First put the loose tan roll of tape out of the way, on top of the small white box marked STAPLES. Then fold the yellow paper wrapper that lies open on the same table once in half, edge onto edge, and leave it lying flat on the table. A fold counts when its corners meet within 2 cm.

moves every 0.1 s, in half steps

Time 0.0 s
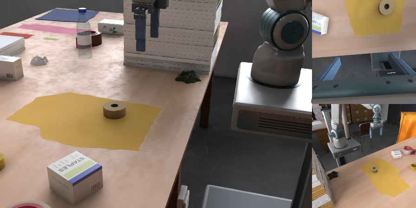C527 R495562460499600500526500597110e566471501

hold
R494510508
R486526521
R473550540
R462566554500500500496
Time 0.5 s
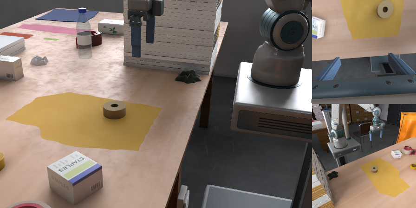C527 R492567464499600500526500597110e563472501

R457578564
R454582567
R454582567501500502500
R453582565501500502496
R454582567
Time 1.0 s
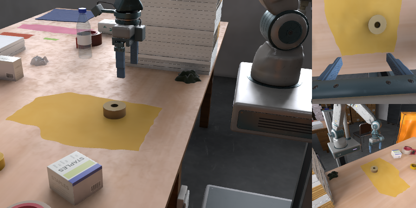C527 R481588480499600500526500597102e549478505

R454582567
R455580564501500502500
R458576561
R464562551
R472546538501500502497
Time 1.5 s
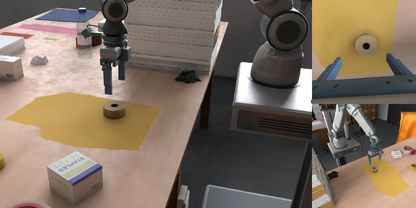C527 R470607496499600500526500597102e533489510

R483526520501500502497
hold
R501502502
hold
hold
hold
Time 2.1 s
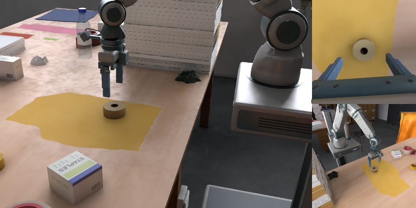C527 R468611498498600501525500597099e531491511

hold
R500518500499500498500
R500538500
R500556500499500496500
R502560499499500496497
R501556502
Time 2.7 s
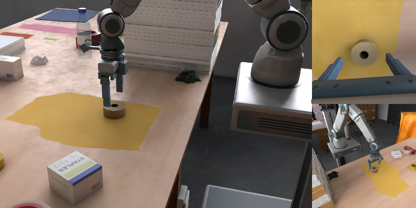C527 R468620498500600500525500597096e525496511

R500550500
R500540500
R502534499
R500520500
R500508500500500500497
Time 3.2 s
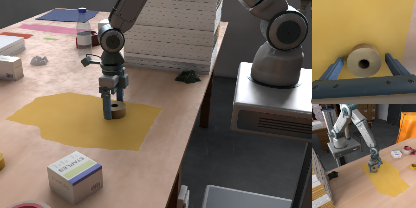C527 R468630498500600500526500597096e520502511

R500500500501500502497
R500498500500500500495
hold
R498500501500500500495
R501500502
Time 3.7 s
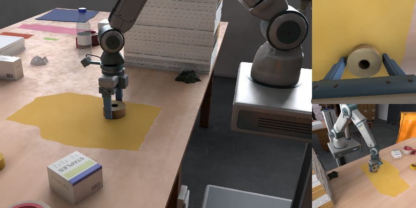C527 R468630498500600500526500597083e520502511

R500500500500500500495
hold
R500500500500500500495
hold
R500500500500500500495
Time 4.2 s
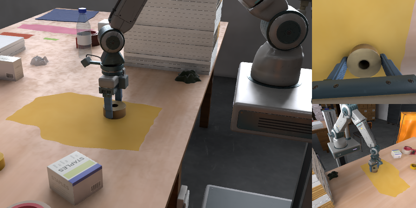C527 R468630498500600500525500597073e520502511

R500500500
hold
hold
R501476496500500500495
R499452490
R497426478
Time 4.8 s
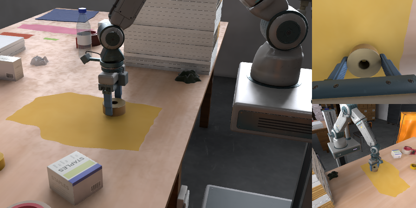C527 R468627498500600500526500597071e522499510

R494416466
R490420442
R488434422
R486460402
R483478392e494510454
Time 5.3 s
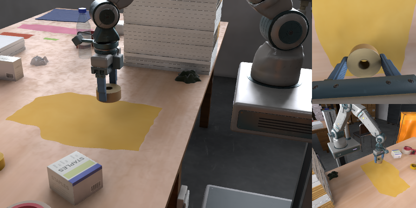C527 R466609484500600500526500597071e529493503

R484492388e485520450
R484496388e483524447
R483498386e483528440
R483498386501500502500e483534440
R483498386
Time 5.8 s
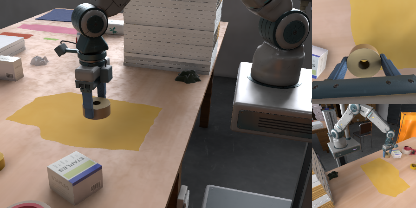C527 R461607453500600500526500597071e524499489

R483498386
R481498386
R481498386
R484498388
R485500392
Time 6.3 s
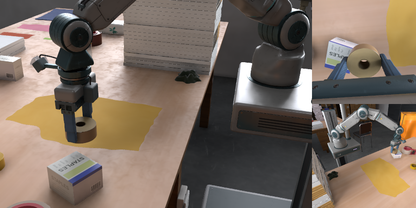C527 R457607424500600500526500597071e520512473

R487510412
R490522434
R493532458
R496532474
R496522489
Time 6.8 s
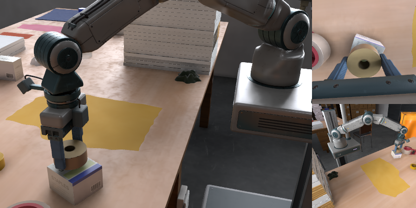C527 R455612409500600500526500597071e518525462

hold
hold
hold
R501500502
R501506502
R500510500
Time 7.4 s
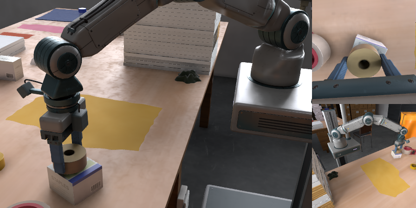C527 R454614408500600500526500597071e518526462

R500512500
R500510500
R500498500
hold
hold
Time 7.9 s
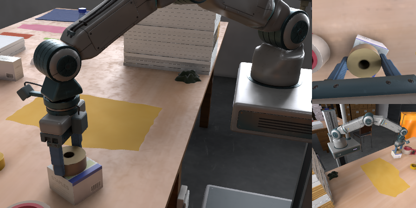C527 R454615408500600500526500597071e518527462

R503500501
hold
hold
R500500500500500500525
hold
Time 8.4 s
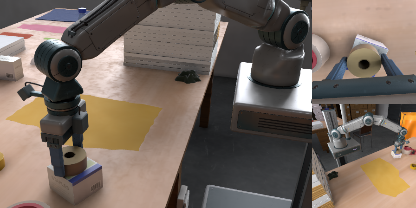C527 R454615408500600500526500597092e518527462

hold
hold
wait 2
R501476502
R501452504
R508434520
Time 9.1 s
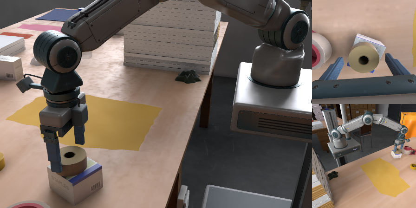C527 R455609409500600500526500597096e519524462

R519438540
R535458571
R547482590500502500497
R549502596501514497500
R544510587501532497497
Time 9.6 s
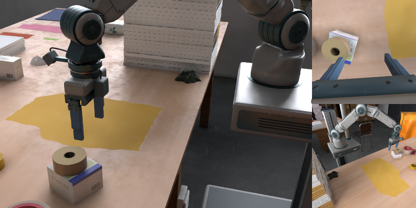C527 R463602425500600500529500596093e525505474

R540520580503554497500
R541524579503572497497
R542528581503580495500
R542530581503582495496
R542532581503580497500
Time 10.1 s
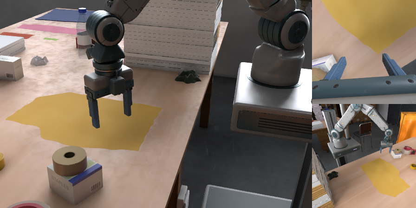C527 R475610448503600500582497558083e532496479

R542532581503580497497
R542532581503580497500
R542534581503582497496
R541536579503580497500
R540538575503574497500
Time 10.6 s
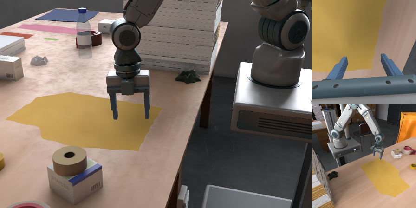C527 R484618466506600499600494498076e535492482

R535540565501550497500
R529540554501524497500
R522538543
R516532533
R509518516500500500500
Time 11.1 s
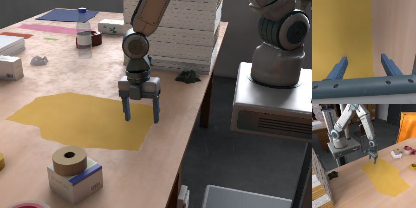C527 R491628479507600498596493474076e531494486

R502506506
R500500500
hold
hold
R500502500
R500506500
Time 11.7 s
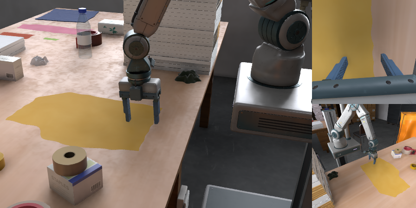C527 R491628479507600498596493474076e531494486

R500510500
R500512500
R500512500
R500512500
R500510500
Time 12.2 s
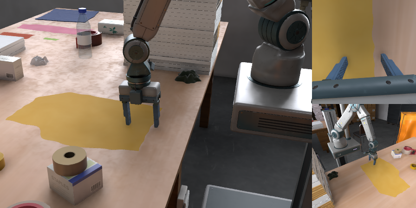C527 R491631479507600498596493474076e529496486

R500510500
R500500500
hold
hold
hold
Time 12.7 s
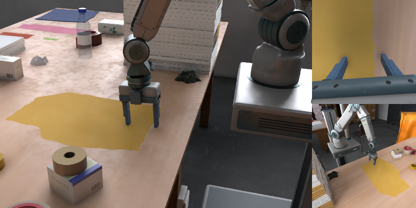C527 R491631479507600498596493474076e529496486

hold
hold
R506500498
R517500488
R532502475
R544502465
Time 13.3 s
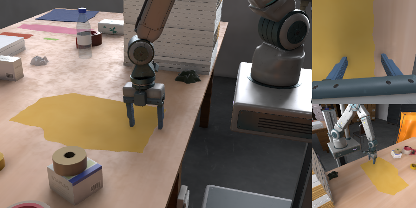C527 R495631476507600498596493474076e530495484

R551502461
R554500458
R554500458
R554500458
R554500458500500500500
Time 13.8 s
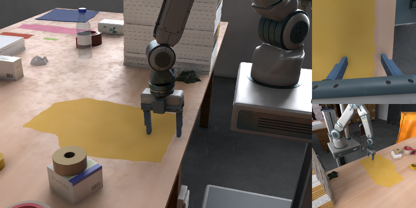C527 R508631466507600498596493474076e536492478

R554500458
R554500458
R554498458
R552500459
R549500462
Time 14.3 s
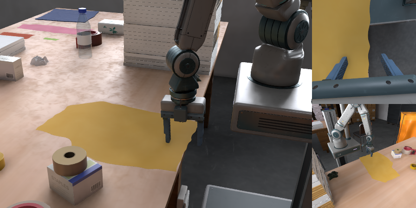C527 R522631455507600498596493474076e544490470

R546502467
R535502472
R525502480
hold
hold
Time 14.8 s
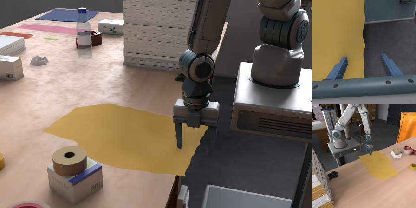C527 R528631449506600498596493474076e548490466

hold
R497502503504508511497
R494504506510514524494
R494502506512514532500
R492502507511510534500
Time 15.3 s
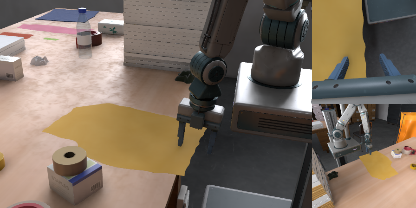C527 R528632450494600503594507467070e557490458

R488504508512506538500
R488506508514502538495
R487506504514500540500
R485506507514498540497
R483504505514498540500
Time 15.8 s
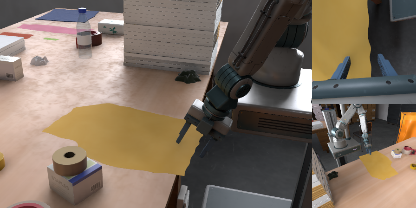C527 R525634452460590515585543468062e581499437

R481504506513500536500
R487502504510500524500
Re531524484
hold
Re483490505
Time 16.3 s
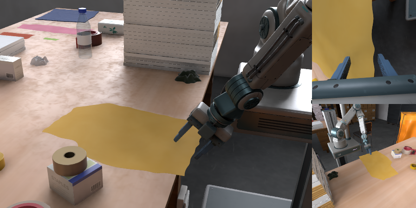C527 R523634452448583519578556471062e596510428

Re477488507
R500500500500500500497e474484510
R492502502503500510500e500510494
R481502508509500522500e535544472
R481502508510500524500e537548470
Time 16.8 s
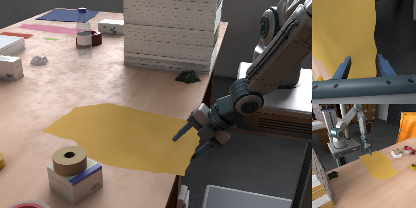C527 R520635453440577523572564473059e595511427

Re507520487
R496500501501500504482e478492503
R500498500501500504500e481488506
R504490499502500508479e504494505
R510484497502500508500e519492507
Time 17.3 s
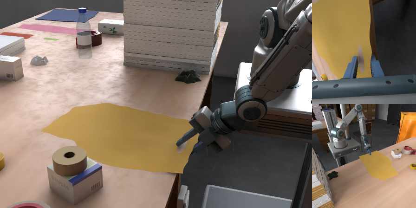C527 R520635453437574524569568475027e594513426

R510472497500500506490e521480512
R515466495499500503490e517466522
R515478495500500500491e510470520
R513486494500500500493e505480515
Re502490506
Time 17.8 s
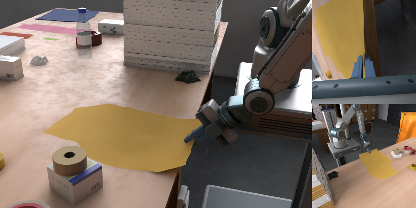C527 R523629452435572524568569475004e598507430

R503498501500500500495
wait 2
R500500500
hold
R497500503
R479498515499496496500
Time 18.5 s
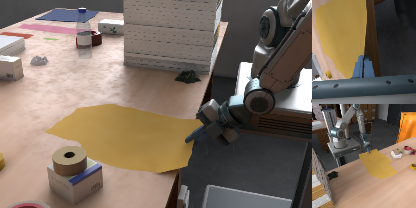C527 R524629452435572524568569475002e597507430

R458494528497490490500
R434492544495484485500
R419492555494482481500
R415492564493480479500
R420490567495478478500
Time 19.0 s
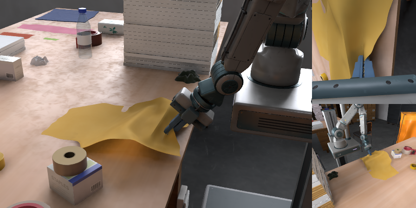C527 R507627463442580514578560482002e567497443

R431490568496472480500
R440492569498468482500
R450494574500466481500
R457494576500464481500
R462494575500466481500
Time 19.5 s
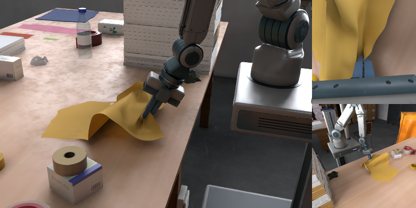C527 R493625482454589500589546504002e542489475

R464494572499468484500e461486630
R469496568500470485500
R473496563500472487500
R477496560502474487500
R480496557502472487500
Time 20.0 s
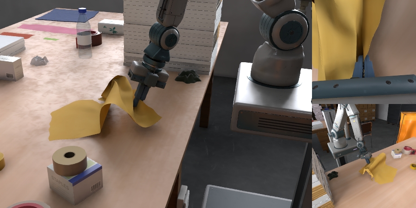C527 R485624498467594491590535528002e535487507

R480496558503470489500
R483496560501466491500
R488496556502462493500
R490494555505462494500
R493494557505462494500
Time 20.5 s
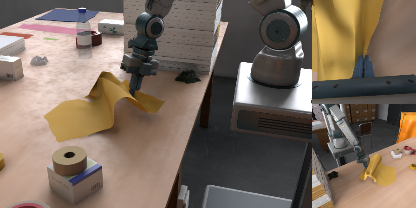C527 R481623513477596486580526554002e538493541

R494496556505460494500
R495496558505460494500
R495496558506460494500
R495496558506462494500
R497496558506460494500
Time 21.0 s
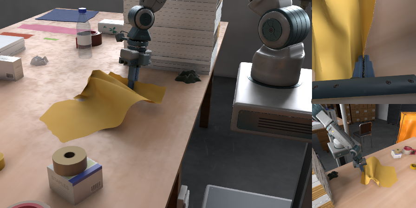C527 R480622528488598486558519579002e544501560

R497496558506460494500e518532551
R499494559507460496500
R500494561505462496500
R501492563506462498500
R501492563506460500500
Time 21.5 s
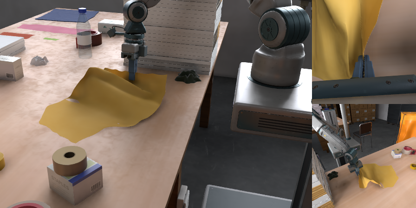C527 R480620541496599488532513594002e548508571

R503492564508460500500
R505490563508460500500
R504488561506460500500e523516526
R506484559506460500500e524514524
R505480551508462500500e520506517
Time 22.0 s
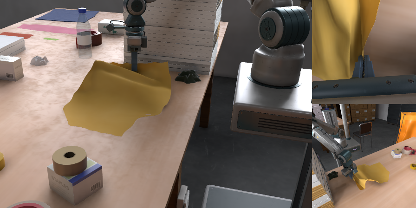C527 R481618557499600493498507600002e554511577

R505474542510464499500
R502464535519480500500
R504456532528498504500
R503446522535510506500
R504442513538512507500
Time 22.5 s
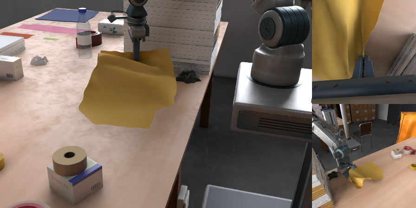C527 R482609567499600509481491598002e557502571

R502444508535510506500
R503450503529508506500
R501466504518506503500e503476468
R501484504509504501500e501492491
Re500502500
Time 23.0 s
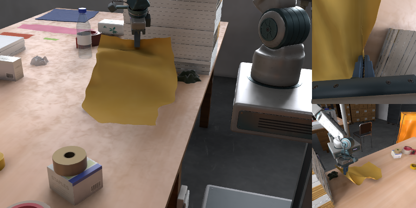C527 R483597569496595532489468594002e557492560

hold
hold
hold
hold
hold
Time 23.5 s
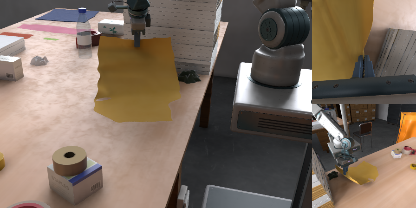C527 R483597569496594533489467594002e557492560

hold
hold
R501500491515500502500
R500498481528498504500
R500494473537496505500
R502494474539498505500
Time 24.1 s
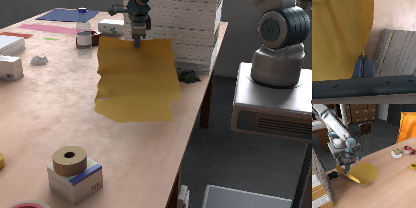C527 R483597566494588547489453588002e553489553

R504494478539498505500
R501496477539498505500
R501496477539498505500
R502498479537498505500e449518470
R503502476537498505500e446526473
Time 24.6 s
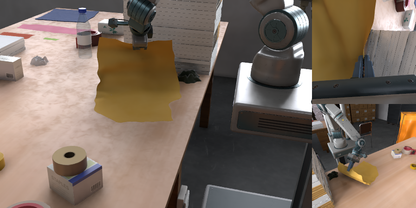C527 R483596560490570571490429569002e542490542

R504504474537498505500
R503508470539500505500
R503510470539500505500
R503514470539500505500
R505514469537500505500
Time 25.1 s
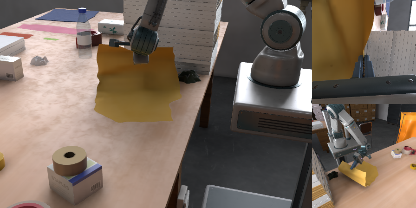C527 R484598553487543589494410542002e525501533

R506514467538500507500
R505514463535500506500e441562437
R507518450528500504500e451548417
R511520434520500502500e465534396
R514522416513500502500e476528376
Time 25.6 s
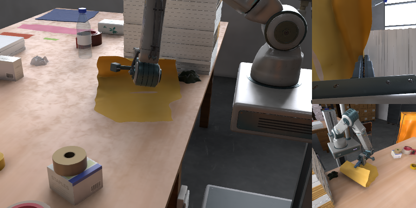C527 R486603541486514598498401514002e512514514

R514524403511500503500e488530359
R516522397509500501500e500528358
R517520394506500500500e511526369
R517516392e518522390
R517512392e524518402
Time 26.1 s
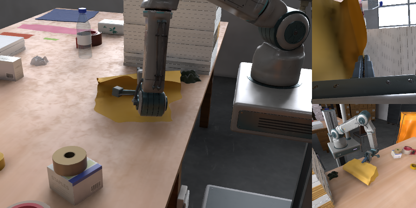C527 R489608518485508599499400508002e512520482

R516510397e527516412
R515508405e524516428
R510508426e522514443
R507506450498500501500e523506453
R505502475e518502469
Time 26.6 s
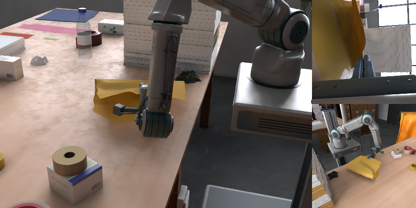C527 R493610494486508599499400508002e518524464

R501500491
hold
hold
hold
hold
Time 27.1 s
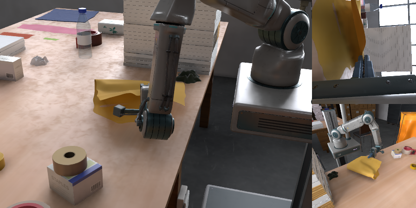C527 R493610493485509599499400509002e519524463

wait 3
R502516499487500498500
R506534498471498494500
R506542498460498494500
R506540498458498494500
R504540499458500494500
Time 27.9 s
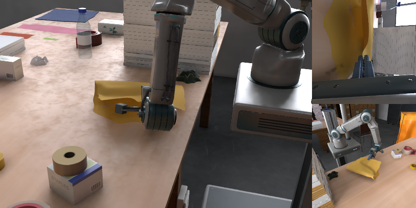C527 R494617492485531594495405531002e519518468

R502538499458500492500
R500534500458500492500
R500530500458500492510
R501524497460500494506
R501518497460502494506
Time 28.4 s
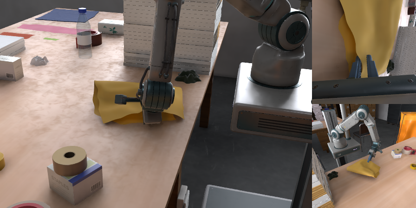C527 R494626492487563577490422562006e519510481

R503516495458502492500e504464568
R501514497458500492505e506466572
R501512497458500494500
R501510497460500494503
R501508496460500494500
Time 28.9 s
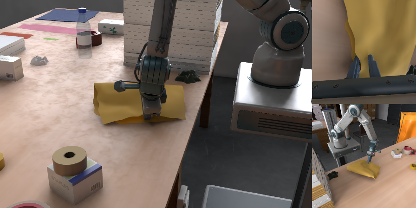C527 R494629491491584553487446583018e521501497

R501508496460500492504
R501506497458500492500
R499504498458502494503
R501504497458502494500
R501504497460500492503
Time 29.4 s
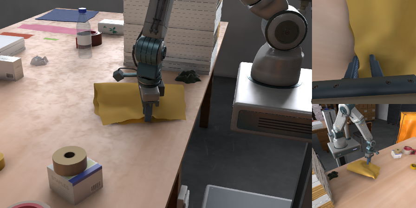C527 R494630490497598518485482597025e524497515

R501502497462500493500
R499502498467500494500
R501502497478500496500
hold
hold
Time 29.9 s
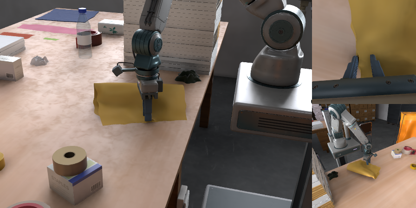C527 R494631490501600495484505599028e526500531

hold
hold
hold
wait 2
R500502500
R500504500
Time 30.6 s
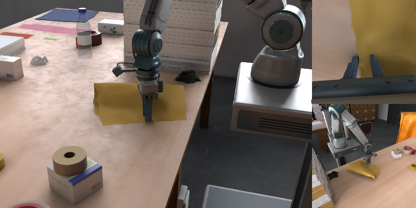C527 R494631490501600495484505599028e526500531

R500504500
R500504500
R500506500
hold
R500504500
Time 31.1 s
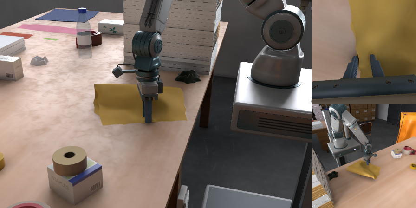C527 R494632490501600495484505599028e525500531

hold
hold
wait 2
R500502500484500497500
R500500500471500494493
R499500504463500495500
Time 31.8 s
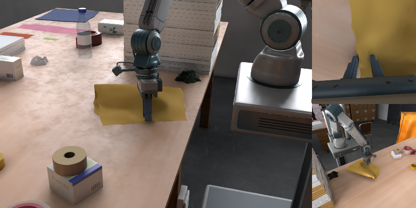C527 R494631490503599484484516597021e526503538

R498502507467500496490
R497506511484500497490
R497510516506500500491
R498512513524500503493
R499514509533500506495
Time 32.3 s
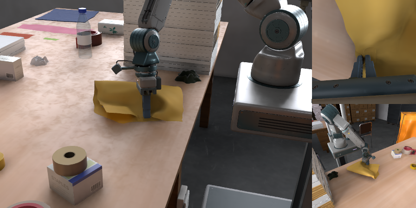C527 R494632493503599484484516597004e527505545

R501512504537500505500
R501510502540500506504e483472384
R501508502540500506500e487482391
R500502506540500506528
R499498517539500505500
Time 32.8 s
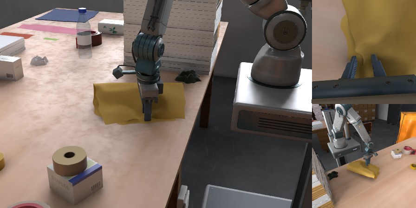C527 R494631494498599513484487598033e525497519

R497498524535500506533
R495494537528500504500
R495498537520500502535
R493498544
R495504537504500501516
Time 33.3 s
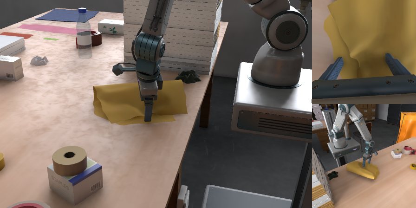C527 R492627502495595531485469594108e526495511

R495508537496500499500
R496516526486500496500
R500520519475500493500
R500524513470500492500
R500524508469500495500
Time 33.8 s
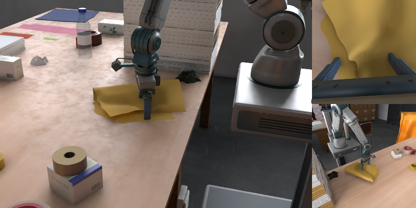C527 R492630506498599511484489598110e528496525

R499522504472500496500
R499516504482500497500
hold
hold
hold
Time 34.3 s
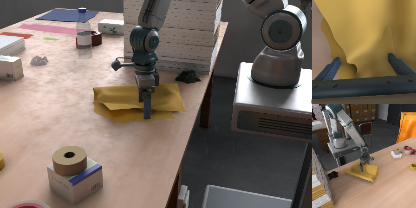C527 R491632506500600500484500599110e528499535

hold
hold
hold
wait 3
R501502497507500502492
R502498493515500502490
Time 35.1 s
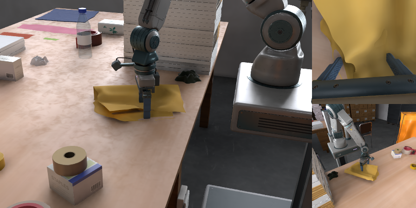C527 R491632506499600503484497599100e528499534

R503498489517500501490
R504502486513500500490
R504504486507500502490
R504506486504500501490
R501506491504500499496
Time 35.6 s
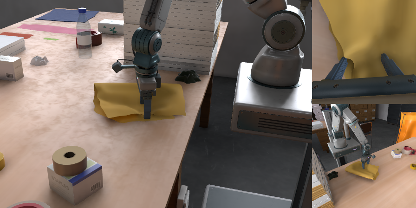C527 R492631503498600509484491598078e527497525

hold
hold
hold
R501510497487500498500
R501512497474500496506
R499504498467500494500
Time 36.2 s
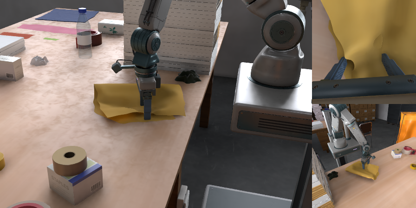C527 R492632502500600501484499599083e527499532

R501494496465500494500e519534609
R501490496463500495500
R500490500462500493480
R499494509465500494500
R495500518469500495460
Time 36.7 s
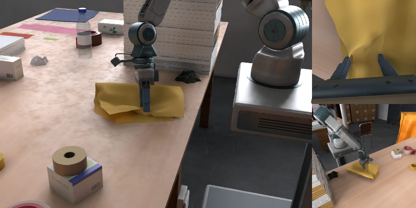C527 R492629503505596473484527595062e534508557

R494504529482500497490
R495510531496500499490
R496514526513500502490
R496518522524500503490e478468448
R499518517533500504481e470454417
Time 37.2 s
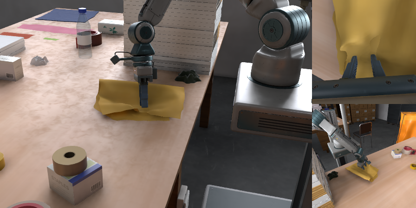C527 R491631509504596474484527595027e535509561

R501516510535500506482e467454401
R500512506535500506500e470458396
R500510506531500505500e473468406
R500508506520502502500e483484438
R499508504509502501500e490496474
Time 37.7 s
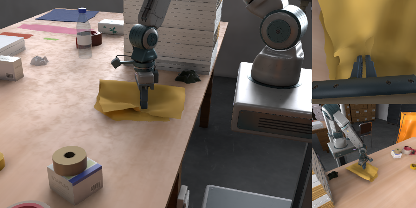C527 R491632511500600498483502599007e529500540

hold
hold
hold
hold
hold
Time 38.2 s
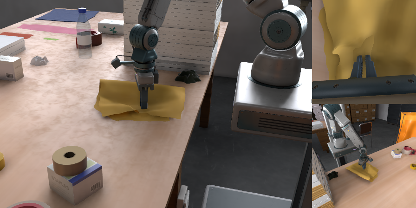C527 R491632511500600500484500599007e529500539

hold
R501506504515500502500
R500504506530500503510
R500500506539500505500
R500500506539500505517
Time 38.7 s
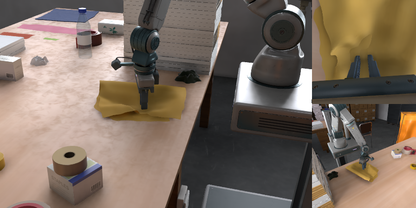C527 R491631511498599515484484598017e527497527

R500496513540500506500
R498496515540500506528
R496492526533500504500
R496498526524498503533
R495494537
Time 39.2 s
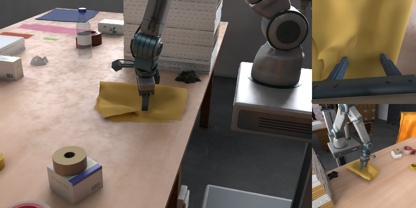C527 R490627515493591540486460590074e527494512

R497504530504500499521
R496506535493502498500
R496516528484500495500
R497520524475500493500
R498524515469500493500
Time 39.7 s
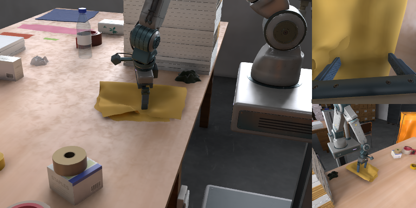C527 R489627522495595530484469594109e529494521

R499526511467500494500
R500526506467500494500
R499524504469502495500
R499522504471502494500
R499516503482500497500
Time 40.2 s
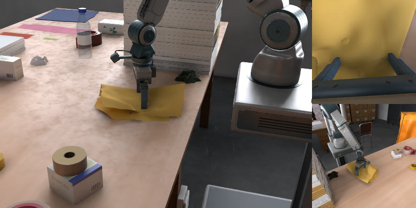C527 R489632524500600501484499599109e532500544

hold
hold
hold
R501508497496500499500
hold
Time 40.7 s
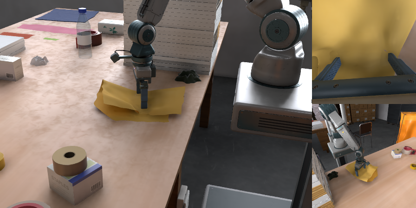C527 R489632524500600500484500599109e532500545

hold
hold
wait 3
R499488498495500497496e513502521
R499466498495500497490e528488523
R501442502e542474520
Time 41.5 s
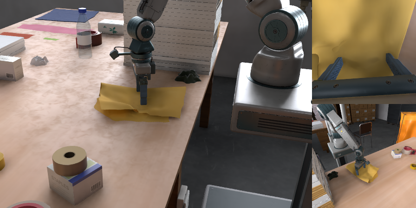C527 R488629524501600499484501599099e534499547

R506434506498496501493
R510442513500472500500
R515454521500446500492
R519464528501430502500
R522470531501424502493
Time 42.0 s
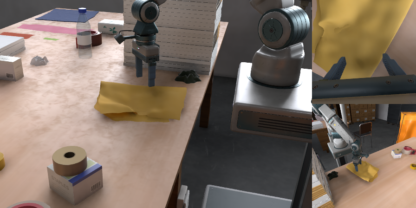C527 R492615529500600499449501586077e546492551

R525478532500422500500e542500541
R523486533500422500493e539506544
R522494531500424500500e535512544
R521500527500424500493
R518502526500424500500
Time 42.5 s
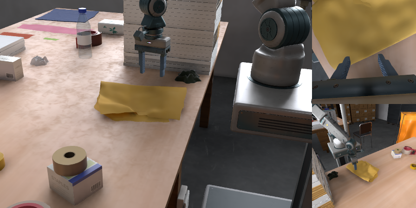C527 R498613536500600500407500536063e556494561

R518504526498426501496
R517506522498438501500
R514506517500452500500
R507502508500474500500
R501500504500490500500
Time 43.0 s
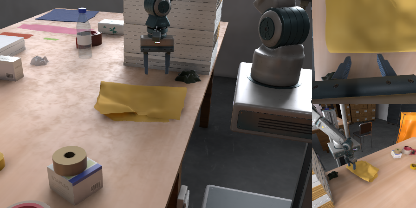C527 R501613540500600500400500495059e561497568

hold
hold
hold
R503520497500500500508
R505540494500500500516e478520511
R508554493
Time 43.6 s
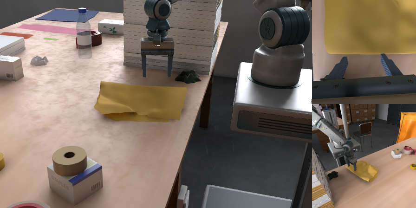C527 R501617540500600500400500494075e559499569

R506554494
R505548496
R501542497
R502534499
R501530497
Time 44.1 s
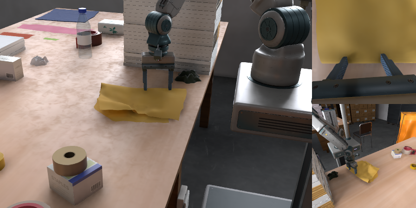C527 R502628539501600500400500494075e552505571

R500522500
R500518500
hold
hold
R500504500
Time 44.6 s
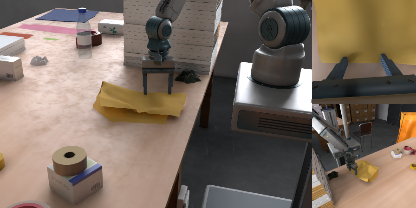C527 R502632539500600500400500494075e550506571

hold
hold
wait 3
R500506500
R500508500
R501510502
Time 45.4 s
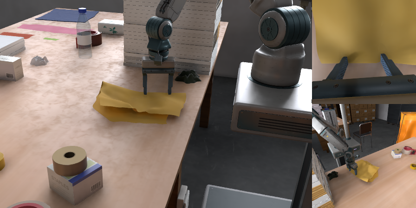C527 R502632539499600500400499494075e550506571

hold
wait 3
R500484500
R498466501
R494446500
R485440500
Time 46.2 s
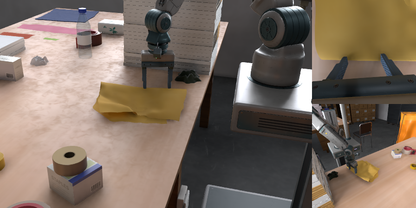C527 R501625539500600500400500494075e553503570

R460448500
R432464498
R411480496500500500500e461530502
R404486494e450538501
R404490494
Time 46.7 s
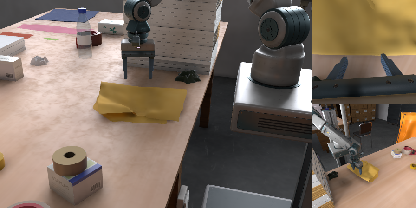C527 R483617539500600500400500494075e548505569

R408492495
R428494497
R451494498
R477496499
hold
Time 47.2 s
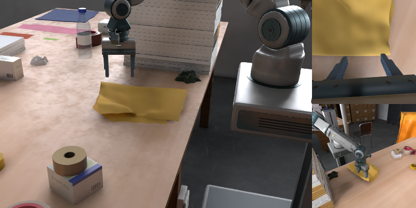C527 R469616538500600500400500495075e539512567

R498500501
hold
hold
R495518497
R490536495
R487548493
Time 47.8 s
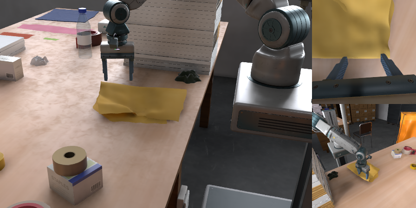C527 R468620537500600500400500495075e537514567

R488546495e478532503
R493542498e483530505
R498538501
R501532502
R500526500
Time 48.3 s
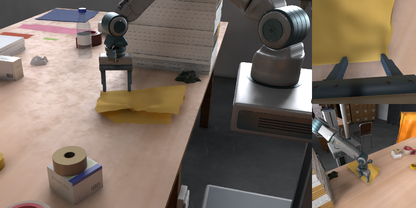C527 R467630537500600500400500495075e532520567

R500522500
R500518500
hold
hold
hold
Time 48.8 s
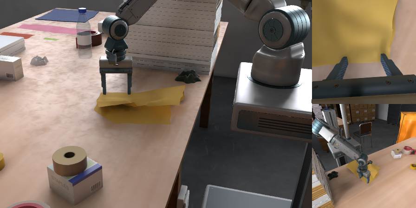C527 R466632537499600500400499494075e531522567

hold
hold
R502508499
R502512499
hold
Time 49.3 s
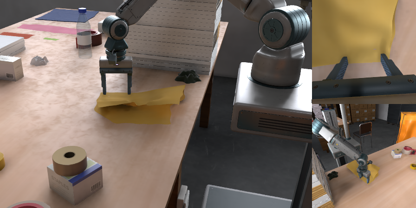C527 R466632537499600500400499494075e531522567

R502514499
hold
hold
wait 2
R500488500
R504472501
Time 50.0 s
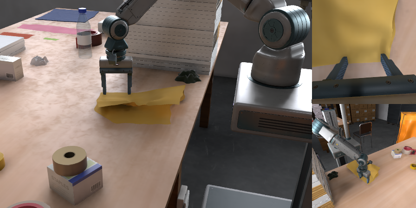C527 R467632537500600500400500495075e531521567

R506452500
R513444502
R528444504
R547450504
R564460503e555452508
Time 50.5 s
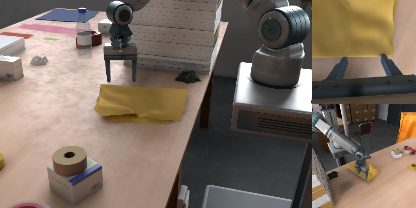C527 R472619538500600500400500495075e539511567

R570468503e557456509
R562480504
R543484503
R521492502
hold
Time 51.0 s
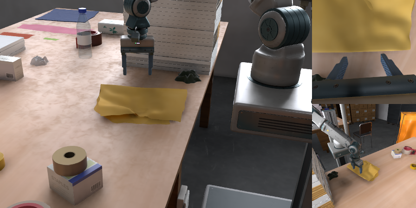C527 R485614538500600500400500495075e550503568

hold
hold
hold
R499502477500500500493
R497502451500500500478
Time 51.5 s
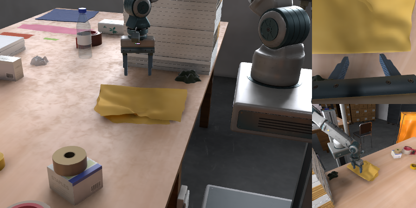C527 R485614536500600500400500495056e549503567

R496502420
R495502403500500500485
R496504392e450500453
R495504390500500500485e449504449
R495504390e447506445
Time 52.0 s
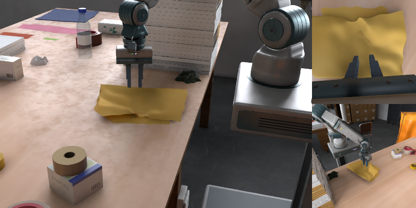C527 R483615511500600500400500495023e538502556

R494506393500500500490e451508442
R495514409
R496524432
R500536458
R501544475
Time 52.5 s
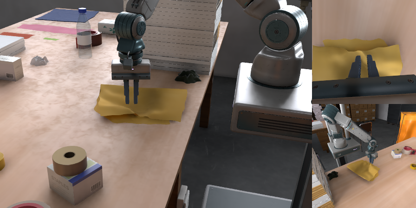C527 R482621492500600500400500495013e527505544

R501550489
R499548496
R499542498
R500532500
R501524497
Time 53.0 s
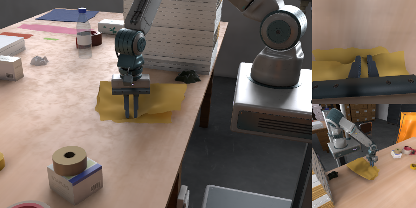C527 R482631491500600500400500495014e521511542

R502520499
R500512500
hold
hold
hold
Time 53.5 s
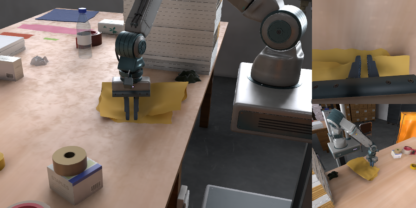C527 R482632491500600500400500494013e520512541

hold
hold
hold
R501508502
hold
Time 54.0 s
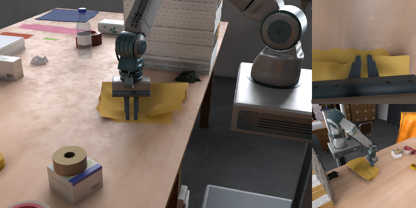C527 R482632491500600500400500494013e520512541

hold
hold
hold
hold
R500508500
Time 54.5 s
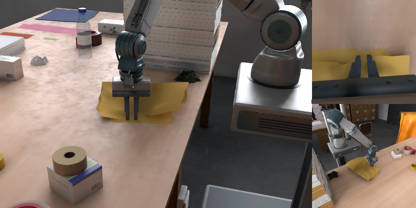C527 R482632491499600500400499494013e520512541

hold
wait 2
R501486502
R499468504
R500450506
R502442512500500500518
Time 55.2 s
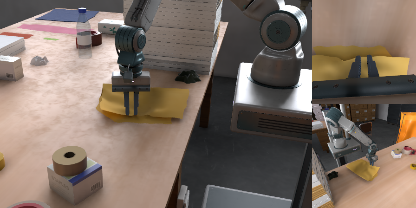C527 R482627492500600500400500495013e523509542

R503436522
R507434537500500500525
R510430551e560462538
R512428559499500498519e566464542
R511430562
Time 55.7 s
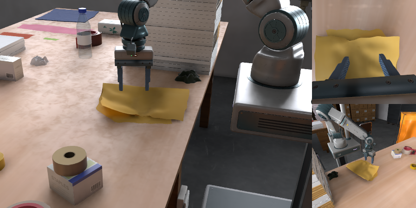C527 R484610502500600500400500495072e537499549

R511438555500500500508
R509452543
R507468529
R503484516
R499494504
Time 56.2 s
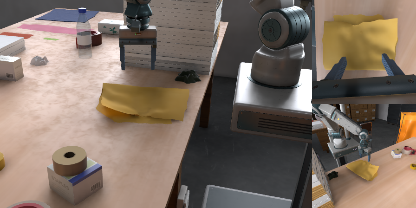C527 R486599511500600500400500495080e548493553

hold
hold
hold
R490510503500484500500
R480518504500468500503
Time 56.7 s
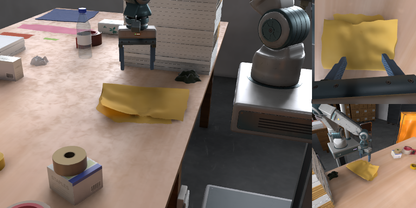C527 R486599511500600500400500491080e547493554

R475524506500460500500
R475522506500460500500
R475522506500460500500
R473522506500458500504e474540523
R475522506500458500500
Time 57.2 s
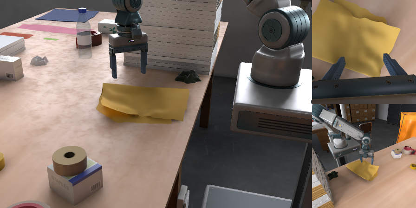C527 R478605513500600500411500454087e540502559

R475522506498460501500
R475522506500460500500
R475522506500460500504
R475522506501460502500
R475522506499460503500
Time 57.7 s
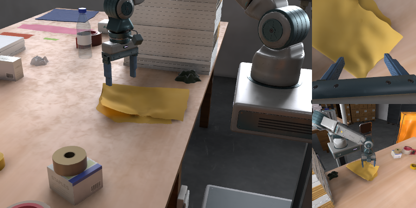C527 R473610515501600500430500428091e535511562

R475522506498460501500
R475522506500460500504e481540512
R478524505500460500500
R480526504500462500505
R485534505500474500500
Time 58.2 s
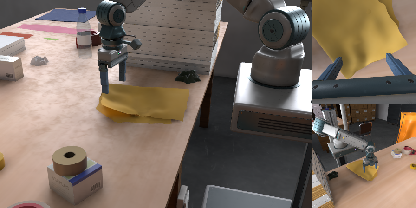C527 R467616516501600500459500409100e530521565

R489544504501488502505
R494552500
R497552499500500500503
R502546499500500500500
R501538502
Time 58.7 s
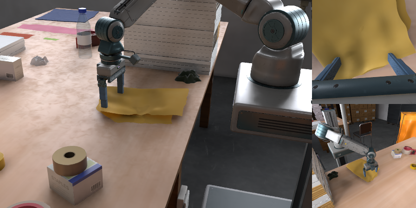C527 R465629516500600500465500407108e526527564

R502528499e493520504
R500522500
hold
hold
R500506500
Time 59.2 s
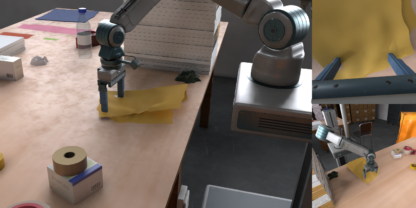C527 R465632516500600500465500406108e525530565

hold
hold
hold
hold
hold
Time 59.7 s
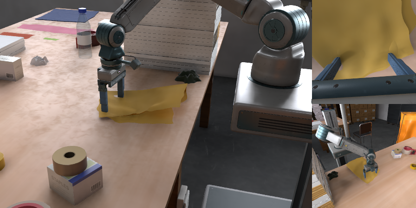C527 R465632516500600500465500407108e525530565

R500508500
R500510500
hold
hold
R500512500
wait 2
R500486500
R501470502
R500450500
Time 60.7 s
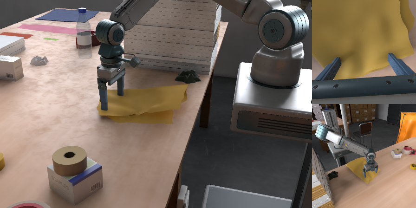C527 R465631516500600500465500406108e525528565

R503442501
R503432503
R504428507e527466506
R509418510e534462508
R512410513e540456508
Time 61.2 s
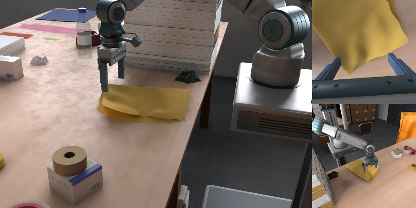C527 R466613517500600500464500407108e532519566

R515406514
R513414515
R510434512
R506454506
R503478503
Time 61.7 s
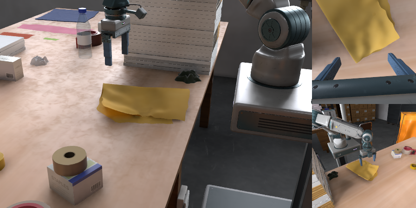C527 R470593520500600500464500407108e541509566

hold
R500500500
hold
hold
hold
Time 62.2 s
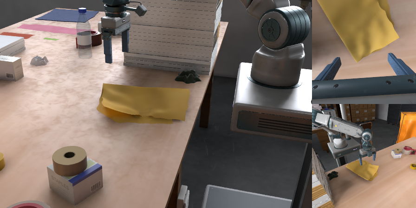C527 R470592520500600500464500407108e541509566

hold
hold
hold
hold
hold
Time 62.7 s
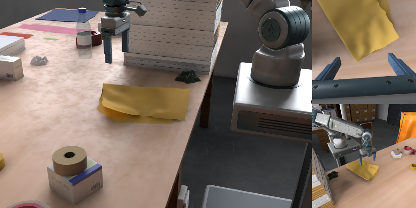C527 R470592520500600500464500407108e541509566

done
